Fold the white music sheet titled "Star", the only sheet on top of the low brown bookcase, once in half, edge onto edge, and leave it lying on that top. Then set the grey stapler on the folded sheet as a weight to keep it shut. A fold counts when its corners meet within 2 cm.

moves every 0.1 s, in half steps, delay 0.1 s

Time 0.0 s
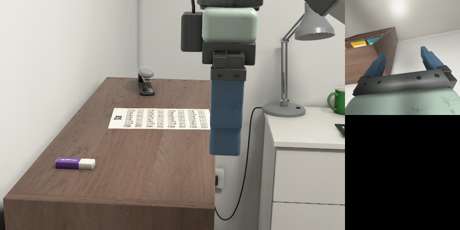C517 R516549391500600500493500400094e535502404

hold
R498502513497504503500
R493506534493510511500
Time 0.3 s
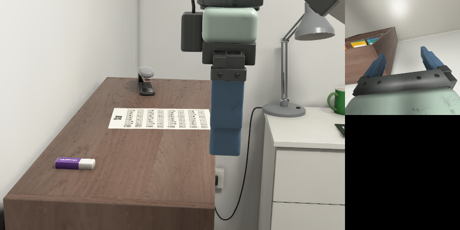C517 R516549391500600500493500400094e535502404

R490510563493518511500
R489514586495526504500
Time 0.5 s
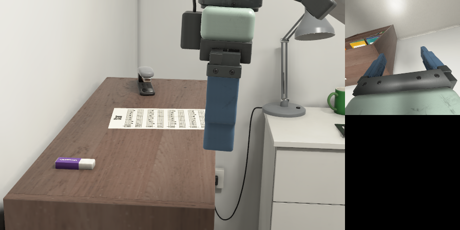C517 R515550394496600498489497401094e536503409

R484518607496532501500
R483522624498536501500
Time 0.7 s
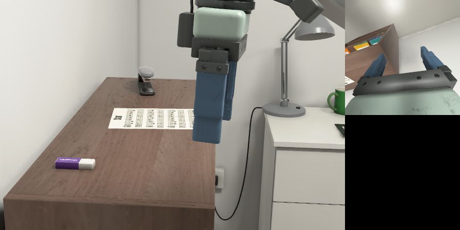C517 R514552406494600496477494403094e536504418

R485522630500538500500
R485522630499540498500
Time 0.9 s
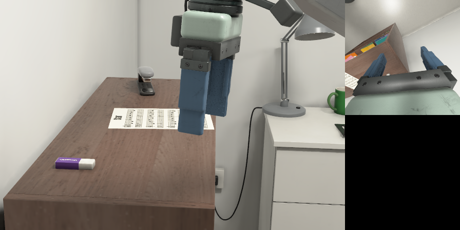C517 R512554420493600496464494407094e536507431

R483522630499540498500
R483522630499538498500
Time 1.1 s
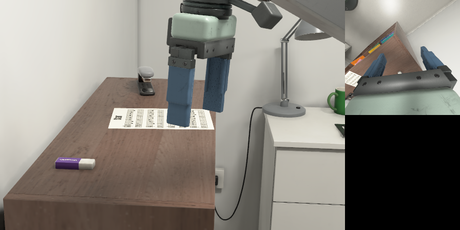C517 R510556435493600496450494414094e535509443

R483522629499538498500
R483524629500538500500
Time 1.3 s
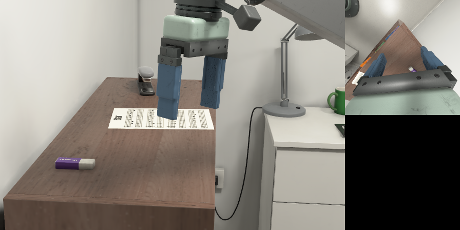C517 R508559449494600497438493422094e533512456

R485524630500538500500
R486524627499536498500
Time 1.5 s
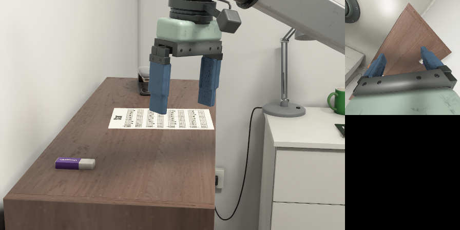C517 R506562464493600498427493432094e532514469

R484526628501536497500
R484526626501538497500
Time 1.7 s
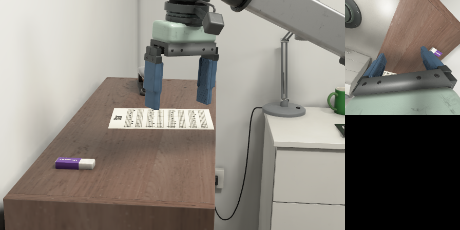C517 R505564478494600498418494443094e531517482

R484526626501538496500
R483528630501538496500
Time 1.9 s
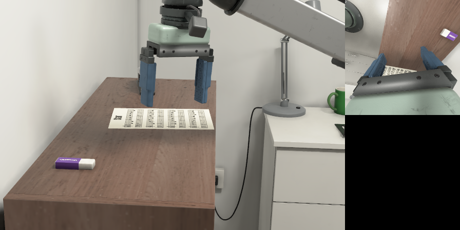C517 R503567492495600499410495456094e529520494

R484532628501538496500
R486536625501538496500
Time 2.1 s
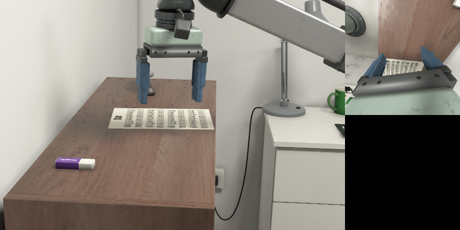C517 R501571506497600499405497470094e526522506

R487536616501534496500
R488534601501530497500
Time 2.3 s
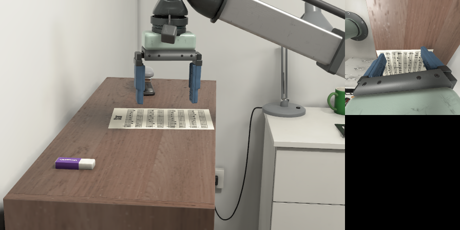C517 R500575520498600499401498484094e524526519

R490536584501522497500
R493534560501512497500
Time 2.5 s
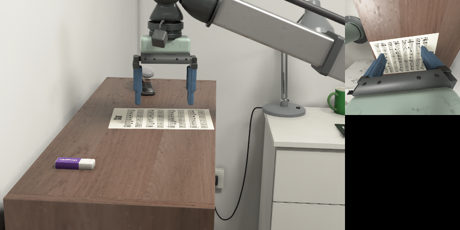C517 R498579531500600500400500494094e522529529

R495530540
R496526520
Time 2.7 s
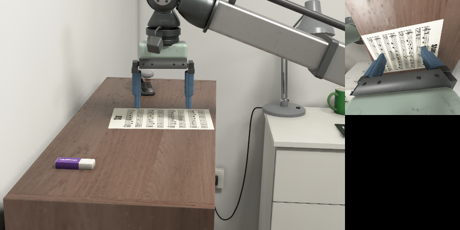C517 R498582536500600500400500497094e521533535

R499520511501500502500
hold
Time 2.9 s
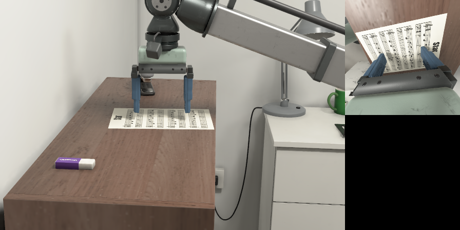C517 R497585538500600500400500498094e521535537

hold
hold
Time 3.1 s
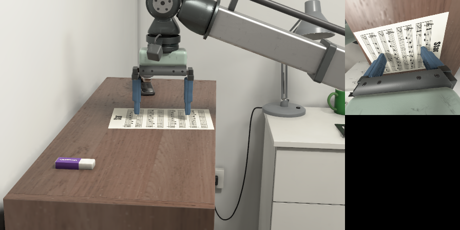C517 R497586539500600500400500498094e521536538

hold
R498508501
R497518503
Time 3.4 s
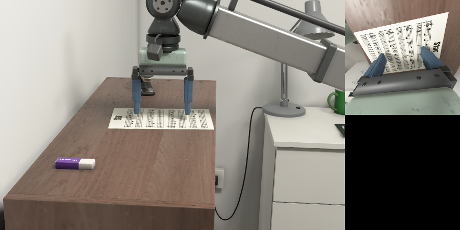C517 R497586538500600500400500498094e521536538

R497520503
R500514500
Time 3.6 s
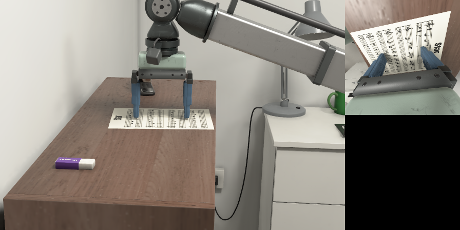C517 R497588539500600500400500498094e521538538

hold
R500508500500500500490
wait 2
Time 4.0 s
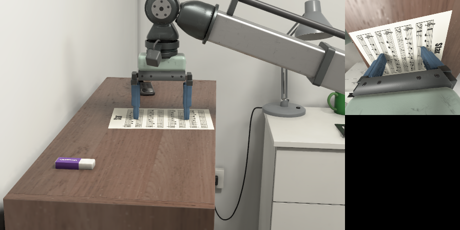C517 R497588539500600500400500498094e521539538

hold
hold
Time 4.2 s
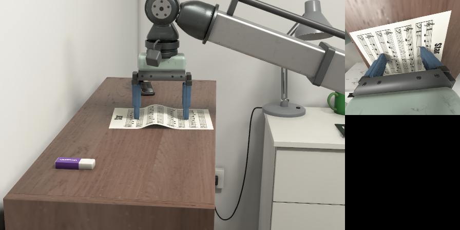C517 R497588539500600500400500498087e521539538

R499508498500500500497
hold
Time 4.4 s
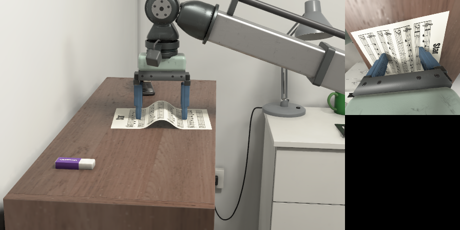C517 R497588539500600500400500498082e521539538

hold
R500510500500500500490
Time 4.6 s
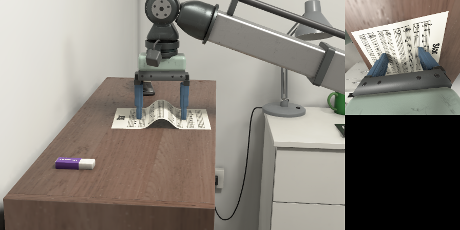C517 R497588539500600500400500498082e521539538

hold
R500510500500500500497
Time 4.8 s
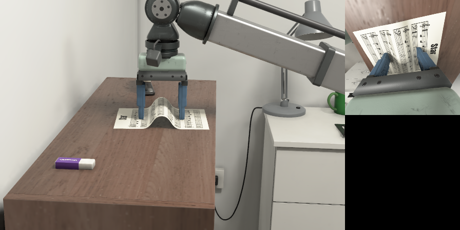C517 R497588539500600500400500498072e521539538

hold
hold
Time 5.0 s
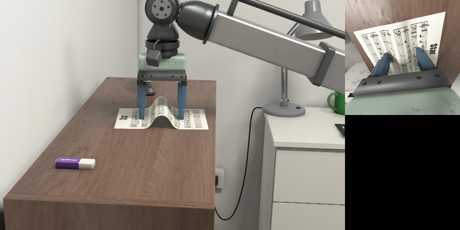C517 R497588539500600500400500498071e521539538

hold
R500510500500500500490
R499510498500500500490
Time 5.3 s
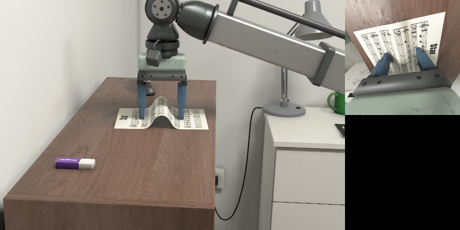C517 R497588539500600500400500498071e521539538

R499510498500500500496
hold
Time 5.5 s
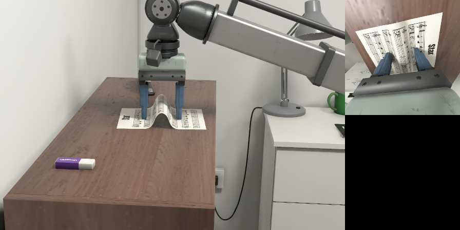C517 R497588539500600500400500498059e521539538

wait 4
R500504500500500500490
R500498500500500500490
R500490500500500500490
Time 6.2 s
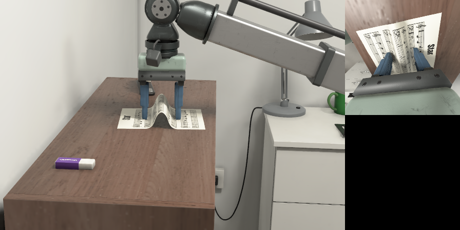C517 R497588539500600500400500498058e521539538

R500484500
R500478500500500500490
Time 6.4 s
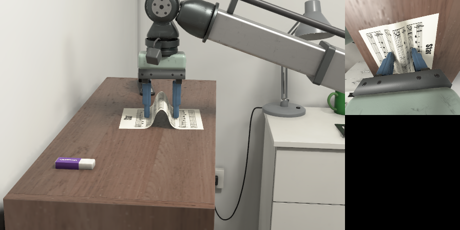C517 R497587539500600500400500498048e521538538

R500472500500500500490
R500468500500500500490
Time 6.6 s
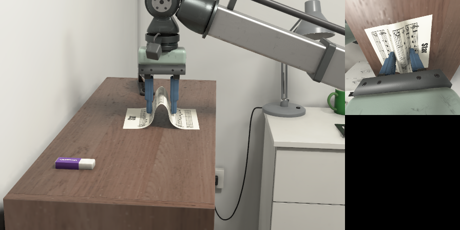C517 R497584539500600500400500498038e521536538

R500464500500500500490
R498464501500500500490
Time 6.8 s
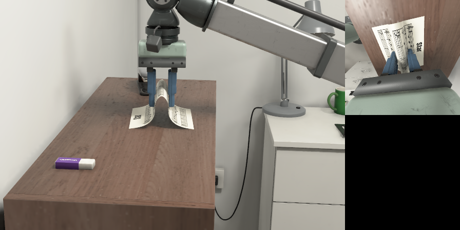C517 R497581539500600500400500498028e521533538

R498466501501500502490
R500472500499500504490
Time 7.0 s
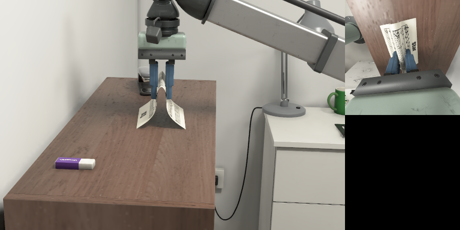C517 R497577539500600500400500498020e520529538

R499478498499500504491
R497486499499500509495
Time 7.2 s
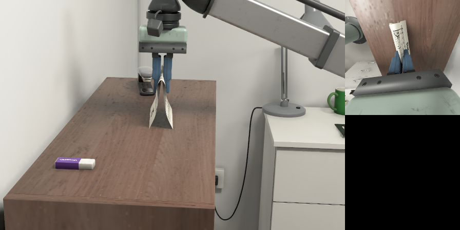C517 R497574539498600500400498498009e521526538

R494492500499500517500
R492498501500500530500
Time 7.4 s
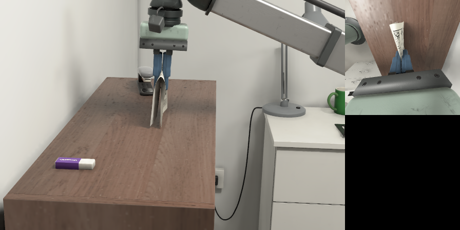C517 R496572539493600500400493498006e522525538

R487504500500500542500
R485510501500500549500
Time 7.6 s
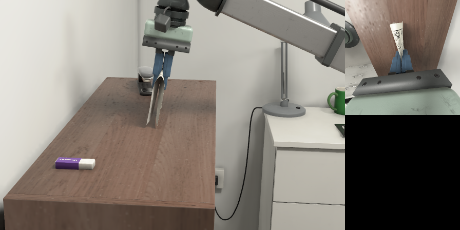C517 R495572539481598499402481498006e527525538

R485514499500500549500
R485516499500500549500
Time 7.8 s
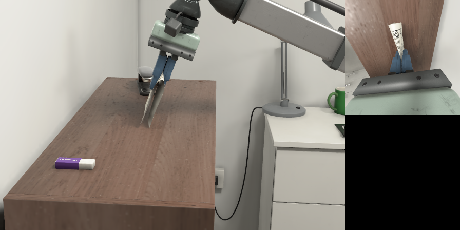C517 R494573539467594499406467498006e536529538

R485518499498500549500
R487518500498500543500
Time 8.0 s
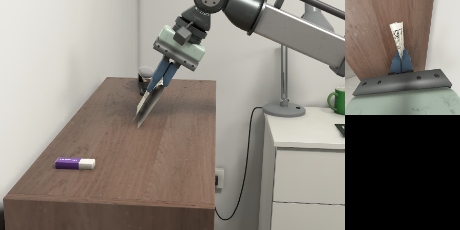C517 R492575539447585499415447498006e544534538

R489516499500500536540
R492514501500500530540
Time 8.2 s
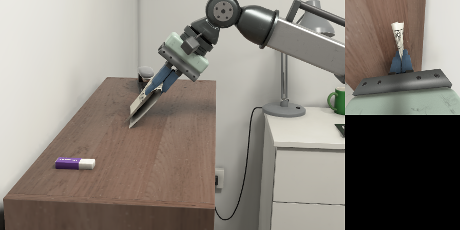C517 R490577539435576498424435499006e550541538

R494510500501500521540
R496506499499500511540
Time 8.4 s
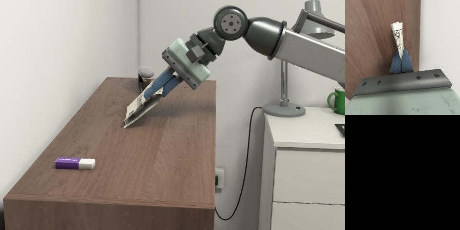C517 R490579539427569498431427499006e554547538

R500502500499500503540
R500500500500500500540
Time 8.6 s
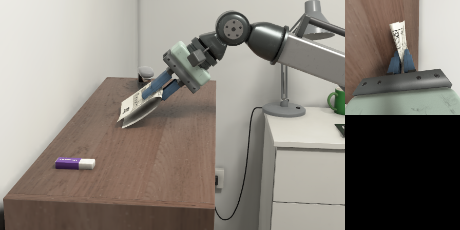C517 R489579538426567498433426499013e556549538

R500500500500500500540
hold
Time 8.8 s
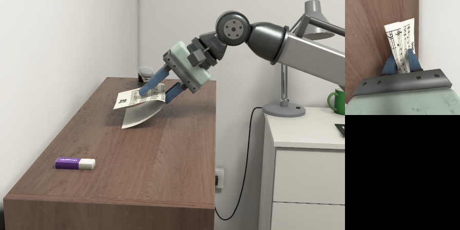C517 R489579539425567498433425499036e556549538

hold
hold
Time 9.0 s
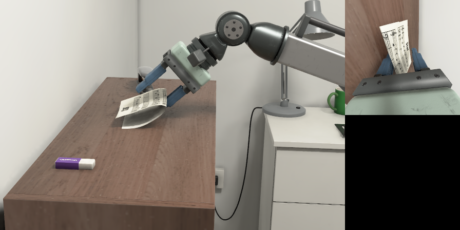C517 R489579539425567498433425499054e556549538

hold
hold
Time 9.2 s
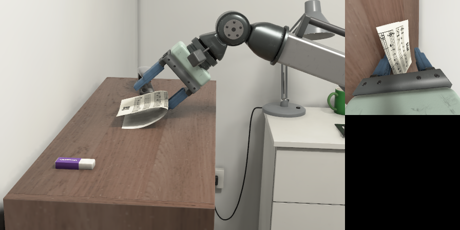C517 R489579539425567498433425499062e556549538

hold
hold
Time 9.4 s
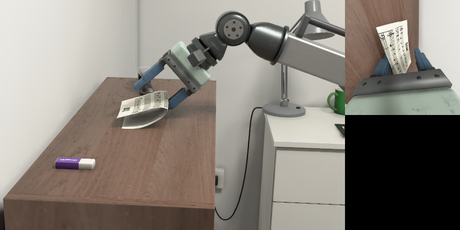C517 R489579539425567498433425499062e556549538

hold
hold
R511498501500500500507
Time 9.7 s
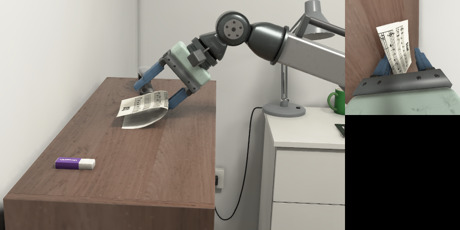C517 R489579539425567498433425499062e556549538

R522496501500500500513
R534494501501500497500
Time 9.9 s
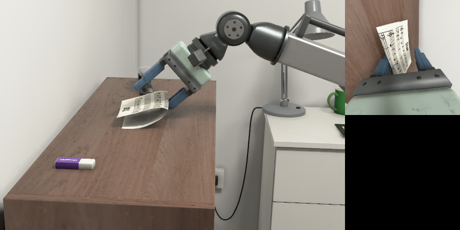C517 R490579539426567498433425499062e557549538

R544494500501500496514
R553492501499500492500
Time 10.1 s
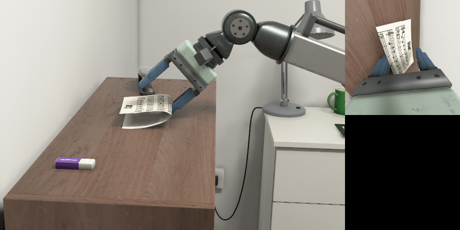C517 R494578539426567498433426498074e560548538

R558492501502498487515
R549490500513486477500
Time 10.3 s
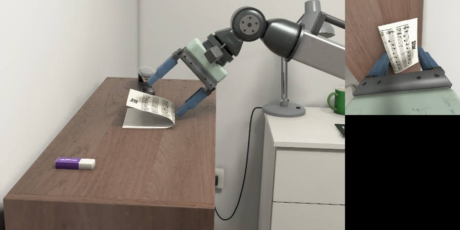C517 R498578539427568498432427499079e564547539

R534488501525472468500
R526488502532456464500
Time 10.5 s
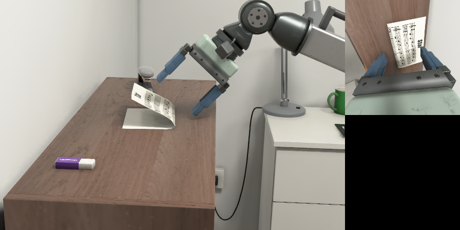C517 R505576539434575498425434493094e567543539

R522490501536444462500
R513496500534438463500
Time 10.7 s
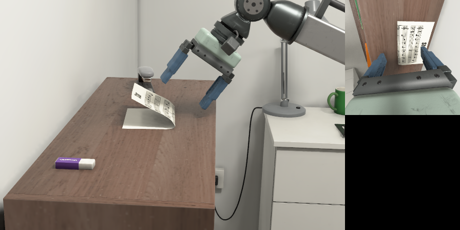C517 R509575539445583498420446473094e563537539

R506498500531434462500
R500502500525434462500
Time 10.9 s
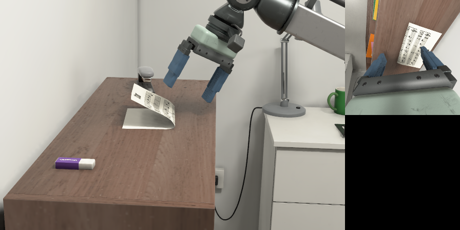C517 R510574539454589498422459454094e557533539

R496506499521432461500
R492508501514432461500
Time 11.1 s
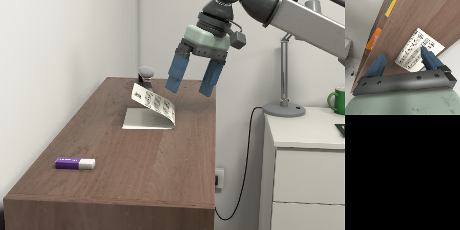C517 R511574539468595499432476431094e550530539

R489512499510430463500
R487514500508436474500
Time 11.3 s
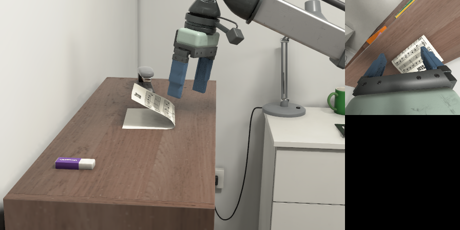C517 R510575539482598499449490415094e541529539

R487514498504444488500
R489512499501456496500
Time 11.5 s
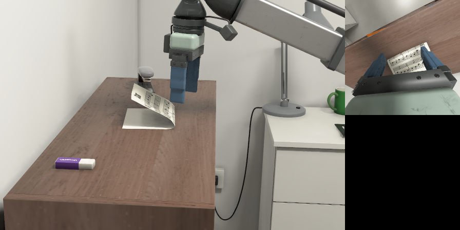C517 R508577539497600500478499403094e533529538

R492510501499470498500
R496506499500484500500
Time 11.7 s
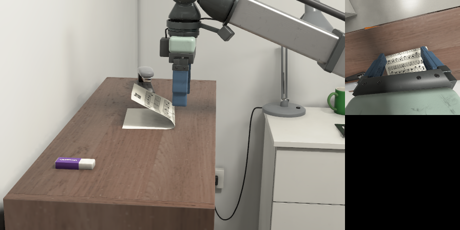C517 R507578539499600500495500400094e531530538

hold
R500500500
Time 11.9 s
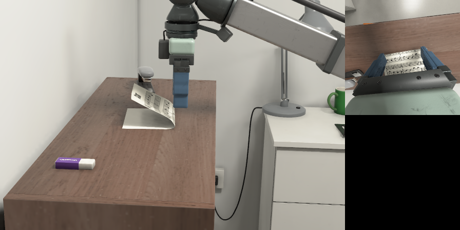C517 R506579539499600500501500400094e530531538

hold
R498500501
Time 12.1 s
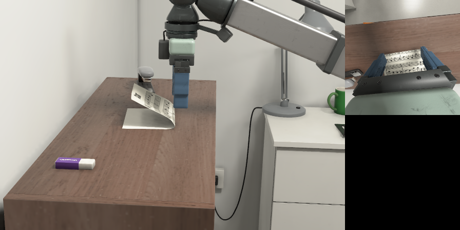C517 R506579539499600500503500400094e530531538

R492506496
R485514494
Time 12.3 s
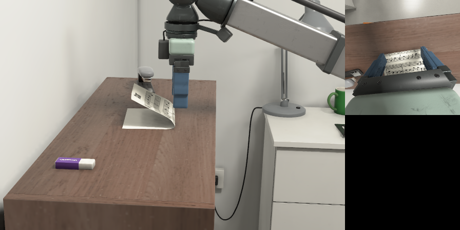C517 R506579539499600500503500400094e530531538

R484522495499498498500
R487528498
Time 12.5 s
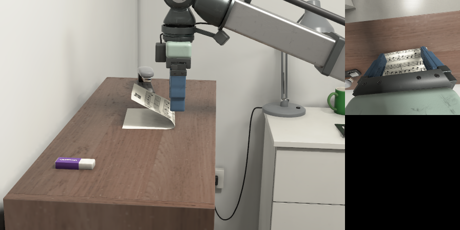C517 R504581538499600500503500400094e529532537

R493526498
R497524499
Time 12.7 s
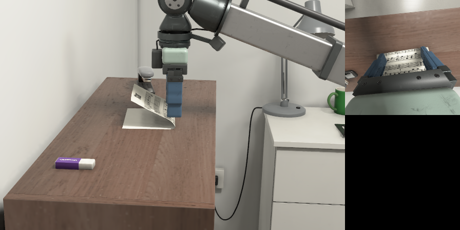C517 R503584538500600500503500400094e527535537

R498524501
R500524500
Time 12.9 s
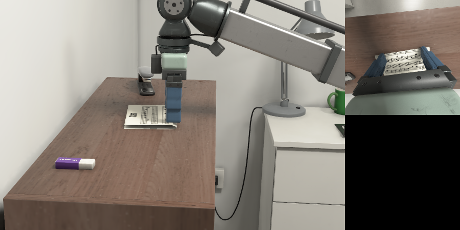C517 R503587538500600500503500400094e527537537

R500514500
hold
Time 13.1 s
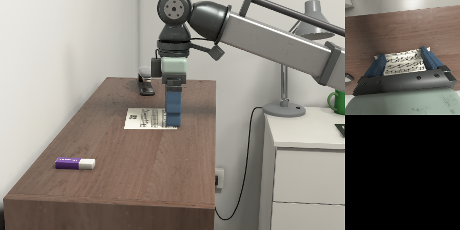C517 R503588538499600500503500400094e527539537

hold
R500490500
R501468502500502500500
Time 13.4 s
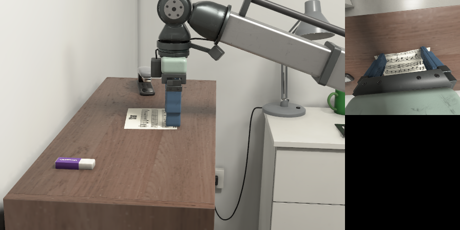C517 R503588538499600500503500400094e527539537

R498444507500512500500
R495436516501524502486
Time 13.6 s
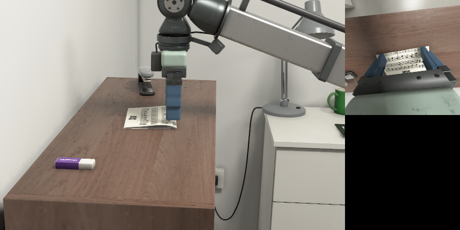C517 R503584538499600500502500400094e527536537

R489440531499542504500
R486452547499556504500
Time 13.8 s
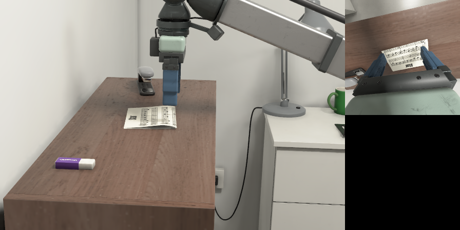C517 R502576541498600500490500401094e526530539

R481462568499562503500
R476470584499560503500
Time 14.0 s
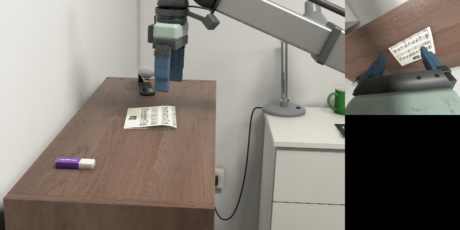C517 R500572547497600500467499406089e525525543

R471480601498560501500
R470488610498558501500
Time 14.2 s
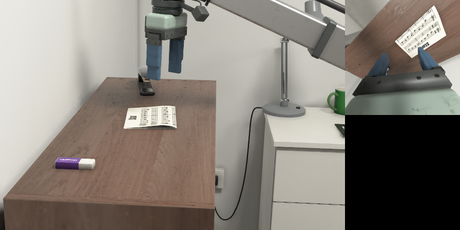C517 R497568557496600500446498416080e523522551

R469494614499556498500
R469498614499554498500
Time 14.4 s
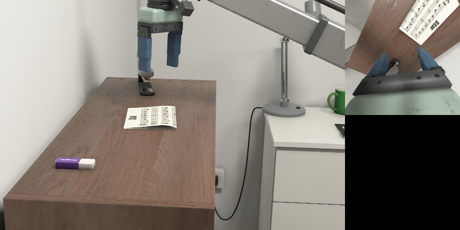C517 R494567569497600500429498430080e519520562

R468504617499554498500
R472508609499554496500
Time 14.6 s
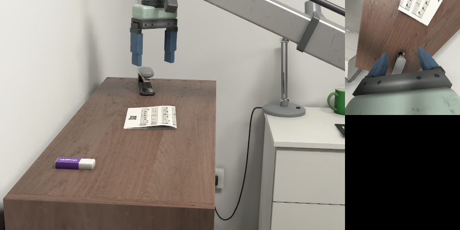C517 R491567579498600500419498442080e515520574

R475510595499552496500
R482512565499544498500
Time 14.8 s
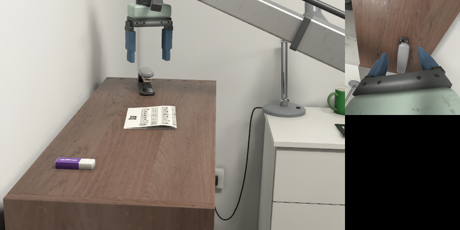C517 R487569594499600500406499465080e511520585

R489512542502530499500
R493512523502516499500
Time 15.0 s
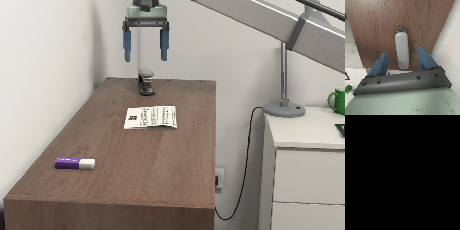C517 R485570600500600500402500480080e508521593

R497506510500506500500
hold
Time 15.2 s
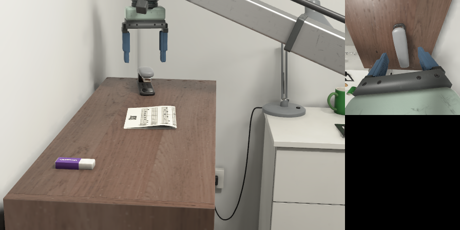C517 R485571602500600500401500483080e507522595

R500500500
hold
R500502500500500500496
R502516499500502500500
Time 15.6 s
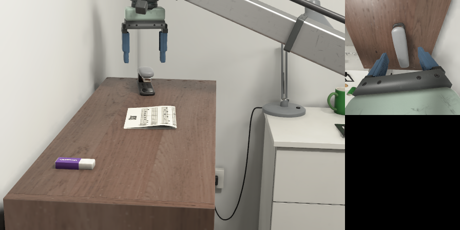C517 R485571602500600500401500484080e507522595

R501536497500504500479
R501554497
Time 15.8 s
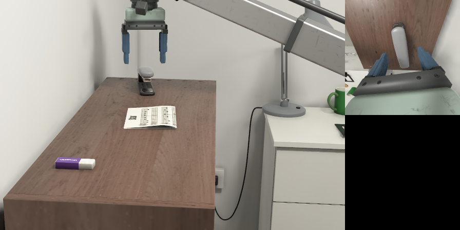C517 R485572602500600500401500485078e507524595

R501564497500502500484
R502554499
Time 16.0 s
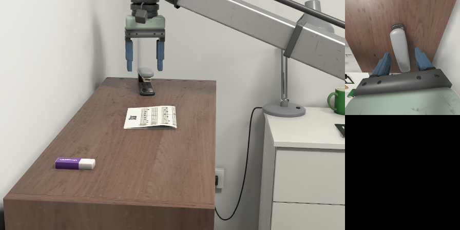C517 R485578602500600500401500486060e507529595

R500534500
R498518501
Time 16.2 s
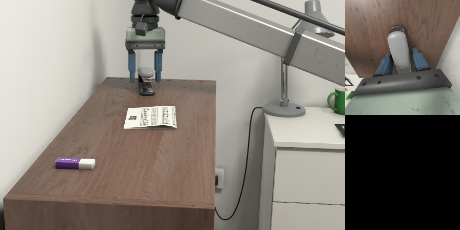C517 R485584602500600500401500486053e508535595

R500504500
hold
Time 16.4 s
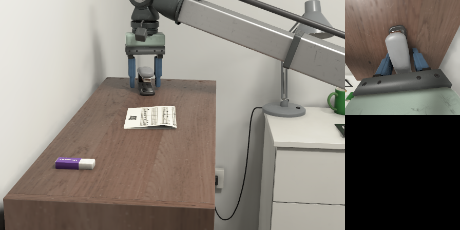C517 R485587602500600500401500486053e508537595

R500500500500500500473
hold
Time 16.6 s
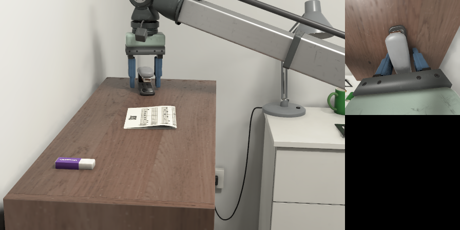C517 R485587602500600500401500486053e508537595

hold
hold
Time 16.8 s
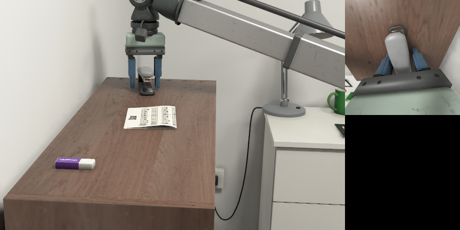C517 R485587602500600500401500486047e508537595

hold
hold
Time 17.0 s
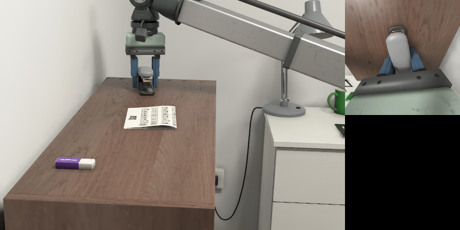C517 R485587602500600500401500486040e508537595

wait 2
R500484500
R499466498
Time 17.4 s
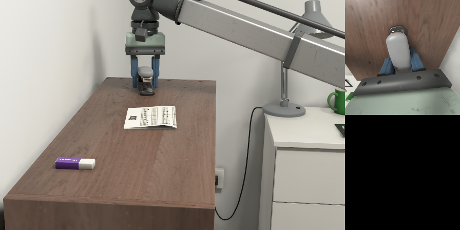C517 R485587602500600500401500486040e508537595

R501444491
R502432476
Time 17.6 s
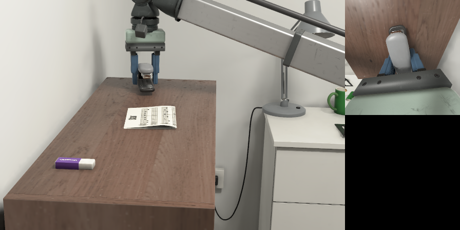C517 R485583602500600500401500486040e508534595

R506444437
R508468400500504500500
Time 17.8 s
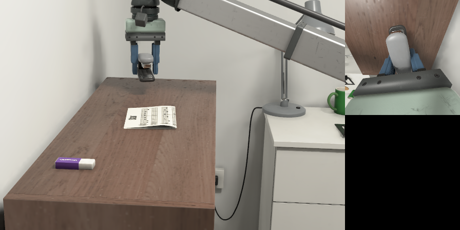C517 R485576599500600500401500487040e508527593

R510486380
R509496379500504500500
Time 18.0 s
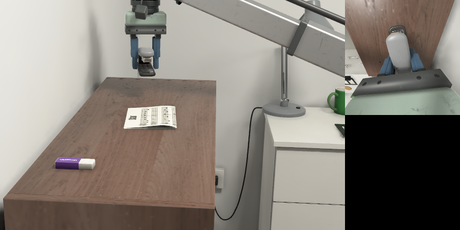C517 R486573592500600500401500487040e509524583

R509504377500506500500
R509508379500506500500
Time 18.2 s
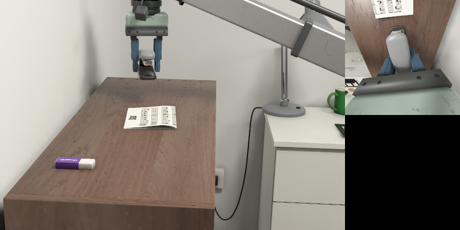C517 R487572575500600500401500489040e510523571

R510512380500506500500
R510516380500506500500
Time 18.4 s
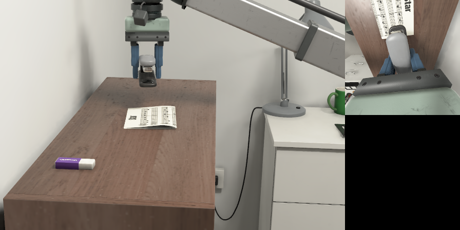C517 R488573562500600500400500492040e511524558

R508524400500508500500
R506530418500508500500
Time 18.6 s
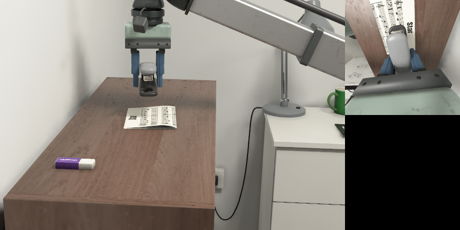C517 R489575549500600500400500494040e513526546

R503532448
R502528474498502501500
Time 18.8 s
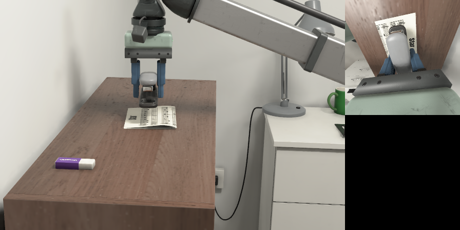C517 R490578539500600501400500497040e514529538

R502516493
R501504497
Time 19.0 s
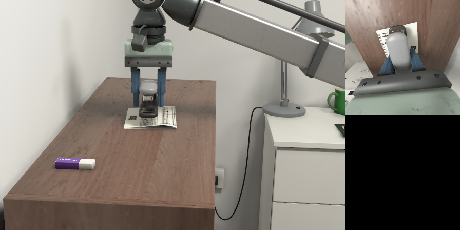C517 R490582536500600500400500498040e514533535

hold
hold
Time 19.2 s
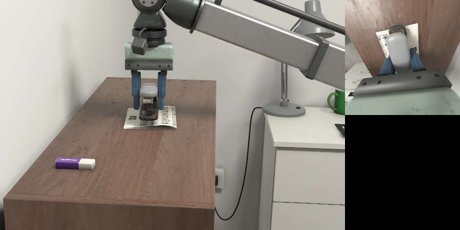C517 R491582535500600500400500498040e514533535

R500510500
R500520500
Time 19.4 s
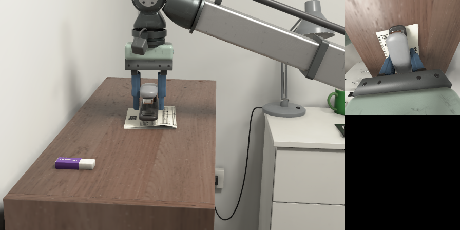C517 R490583536500600500400500498040e514533535

R500520500
R501512502500500500519
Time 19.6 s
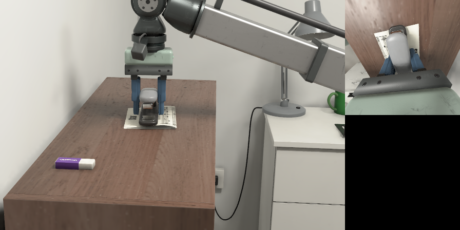C517 R490585535500600500400500498040e514535535

R500506500
hold
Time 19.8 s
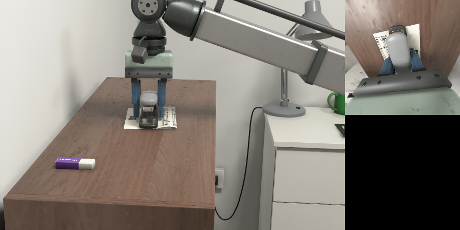C517 R491587536500600500400500498040e514537535

hold
hold
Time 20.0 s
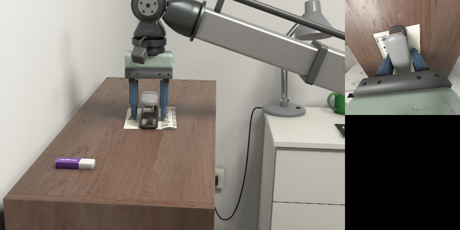C517 R491587535500600500400500498049e514537535

hold
hold
hold
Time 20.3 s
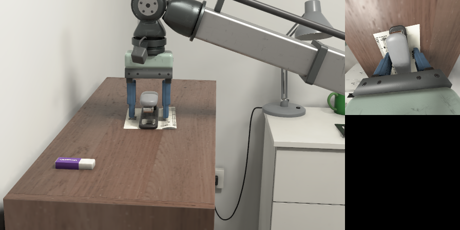C517 R490587535500600500400500498059e514537535

R500484500500500500519
R501462502500500500529
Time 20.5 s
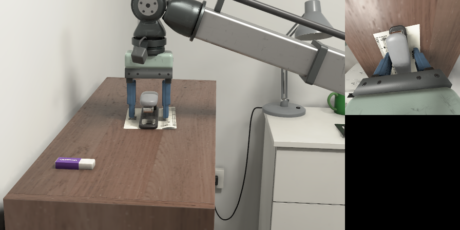C517 R491586535500600500400500498059e514537535

R501434502501500502500
R502414499501500504535
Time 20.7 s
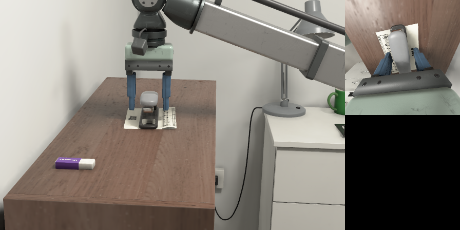C517 R491583536500600500400500498059e514533535

R515408499501500508500
R527416499499500511500
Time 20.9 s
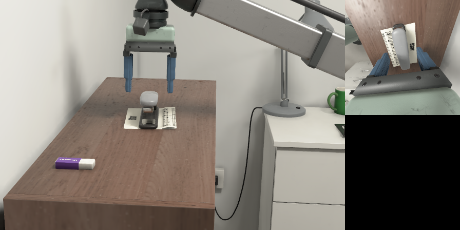C517 R491573536498600500400498498074e515525535

R542438498499500511500
R544468498500500506500
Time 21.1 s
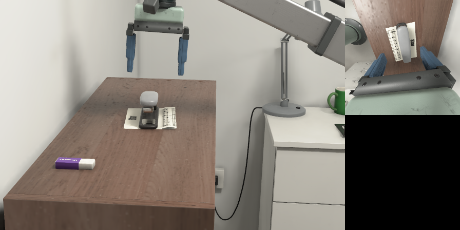C517 R494563536494600500400494498092e520516535

R530486500
hold
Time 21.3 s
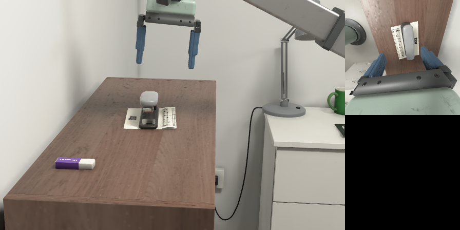C517 R499560535491600500400491498094e526513535

R500500500
hold
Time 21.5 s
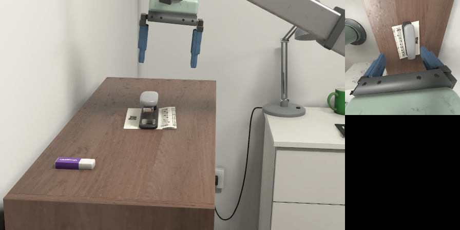C517 R500559536491600500400491498094e527513535

hold
hold
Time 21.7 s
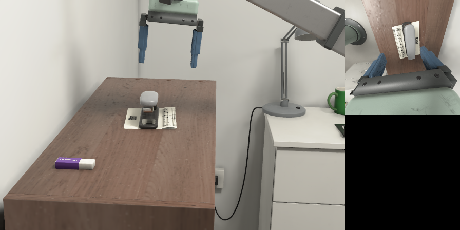C517 R500559535491600500400491498094e527513535

hold
hold
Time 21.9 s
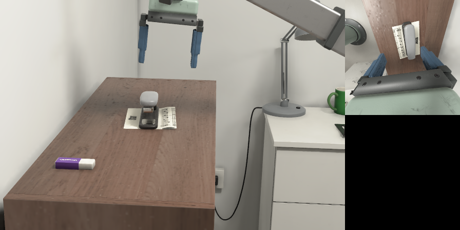C517 R500559535491600500400491498094e527513535

hold
hold
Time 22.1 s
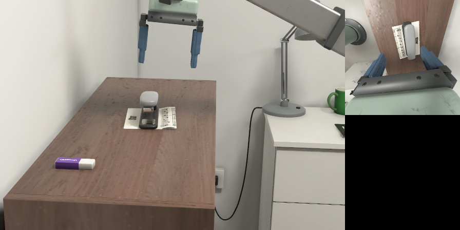C517 R500559535491600500400491498094e527513535

done
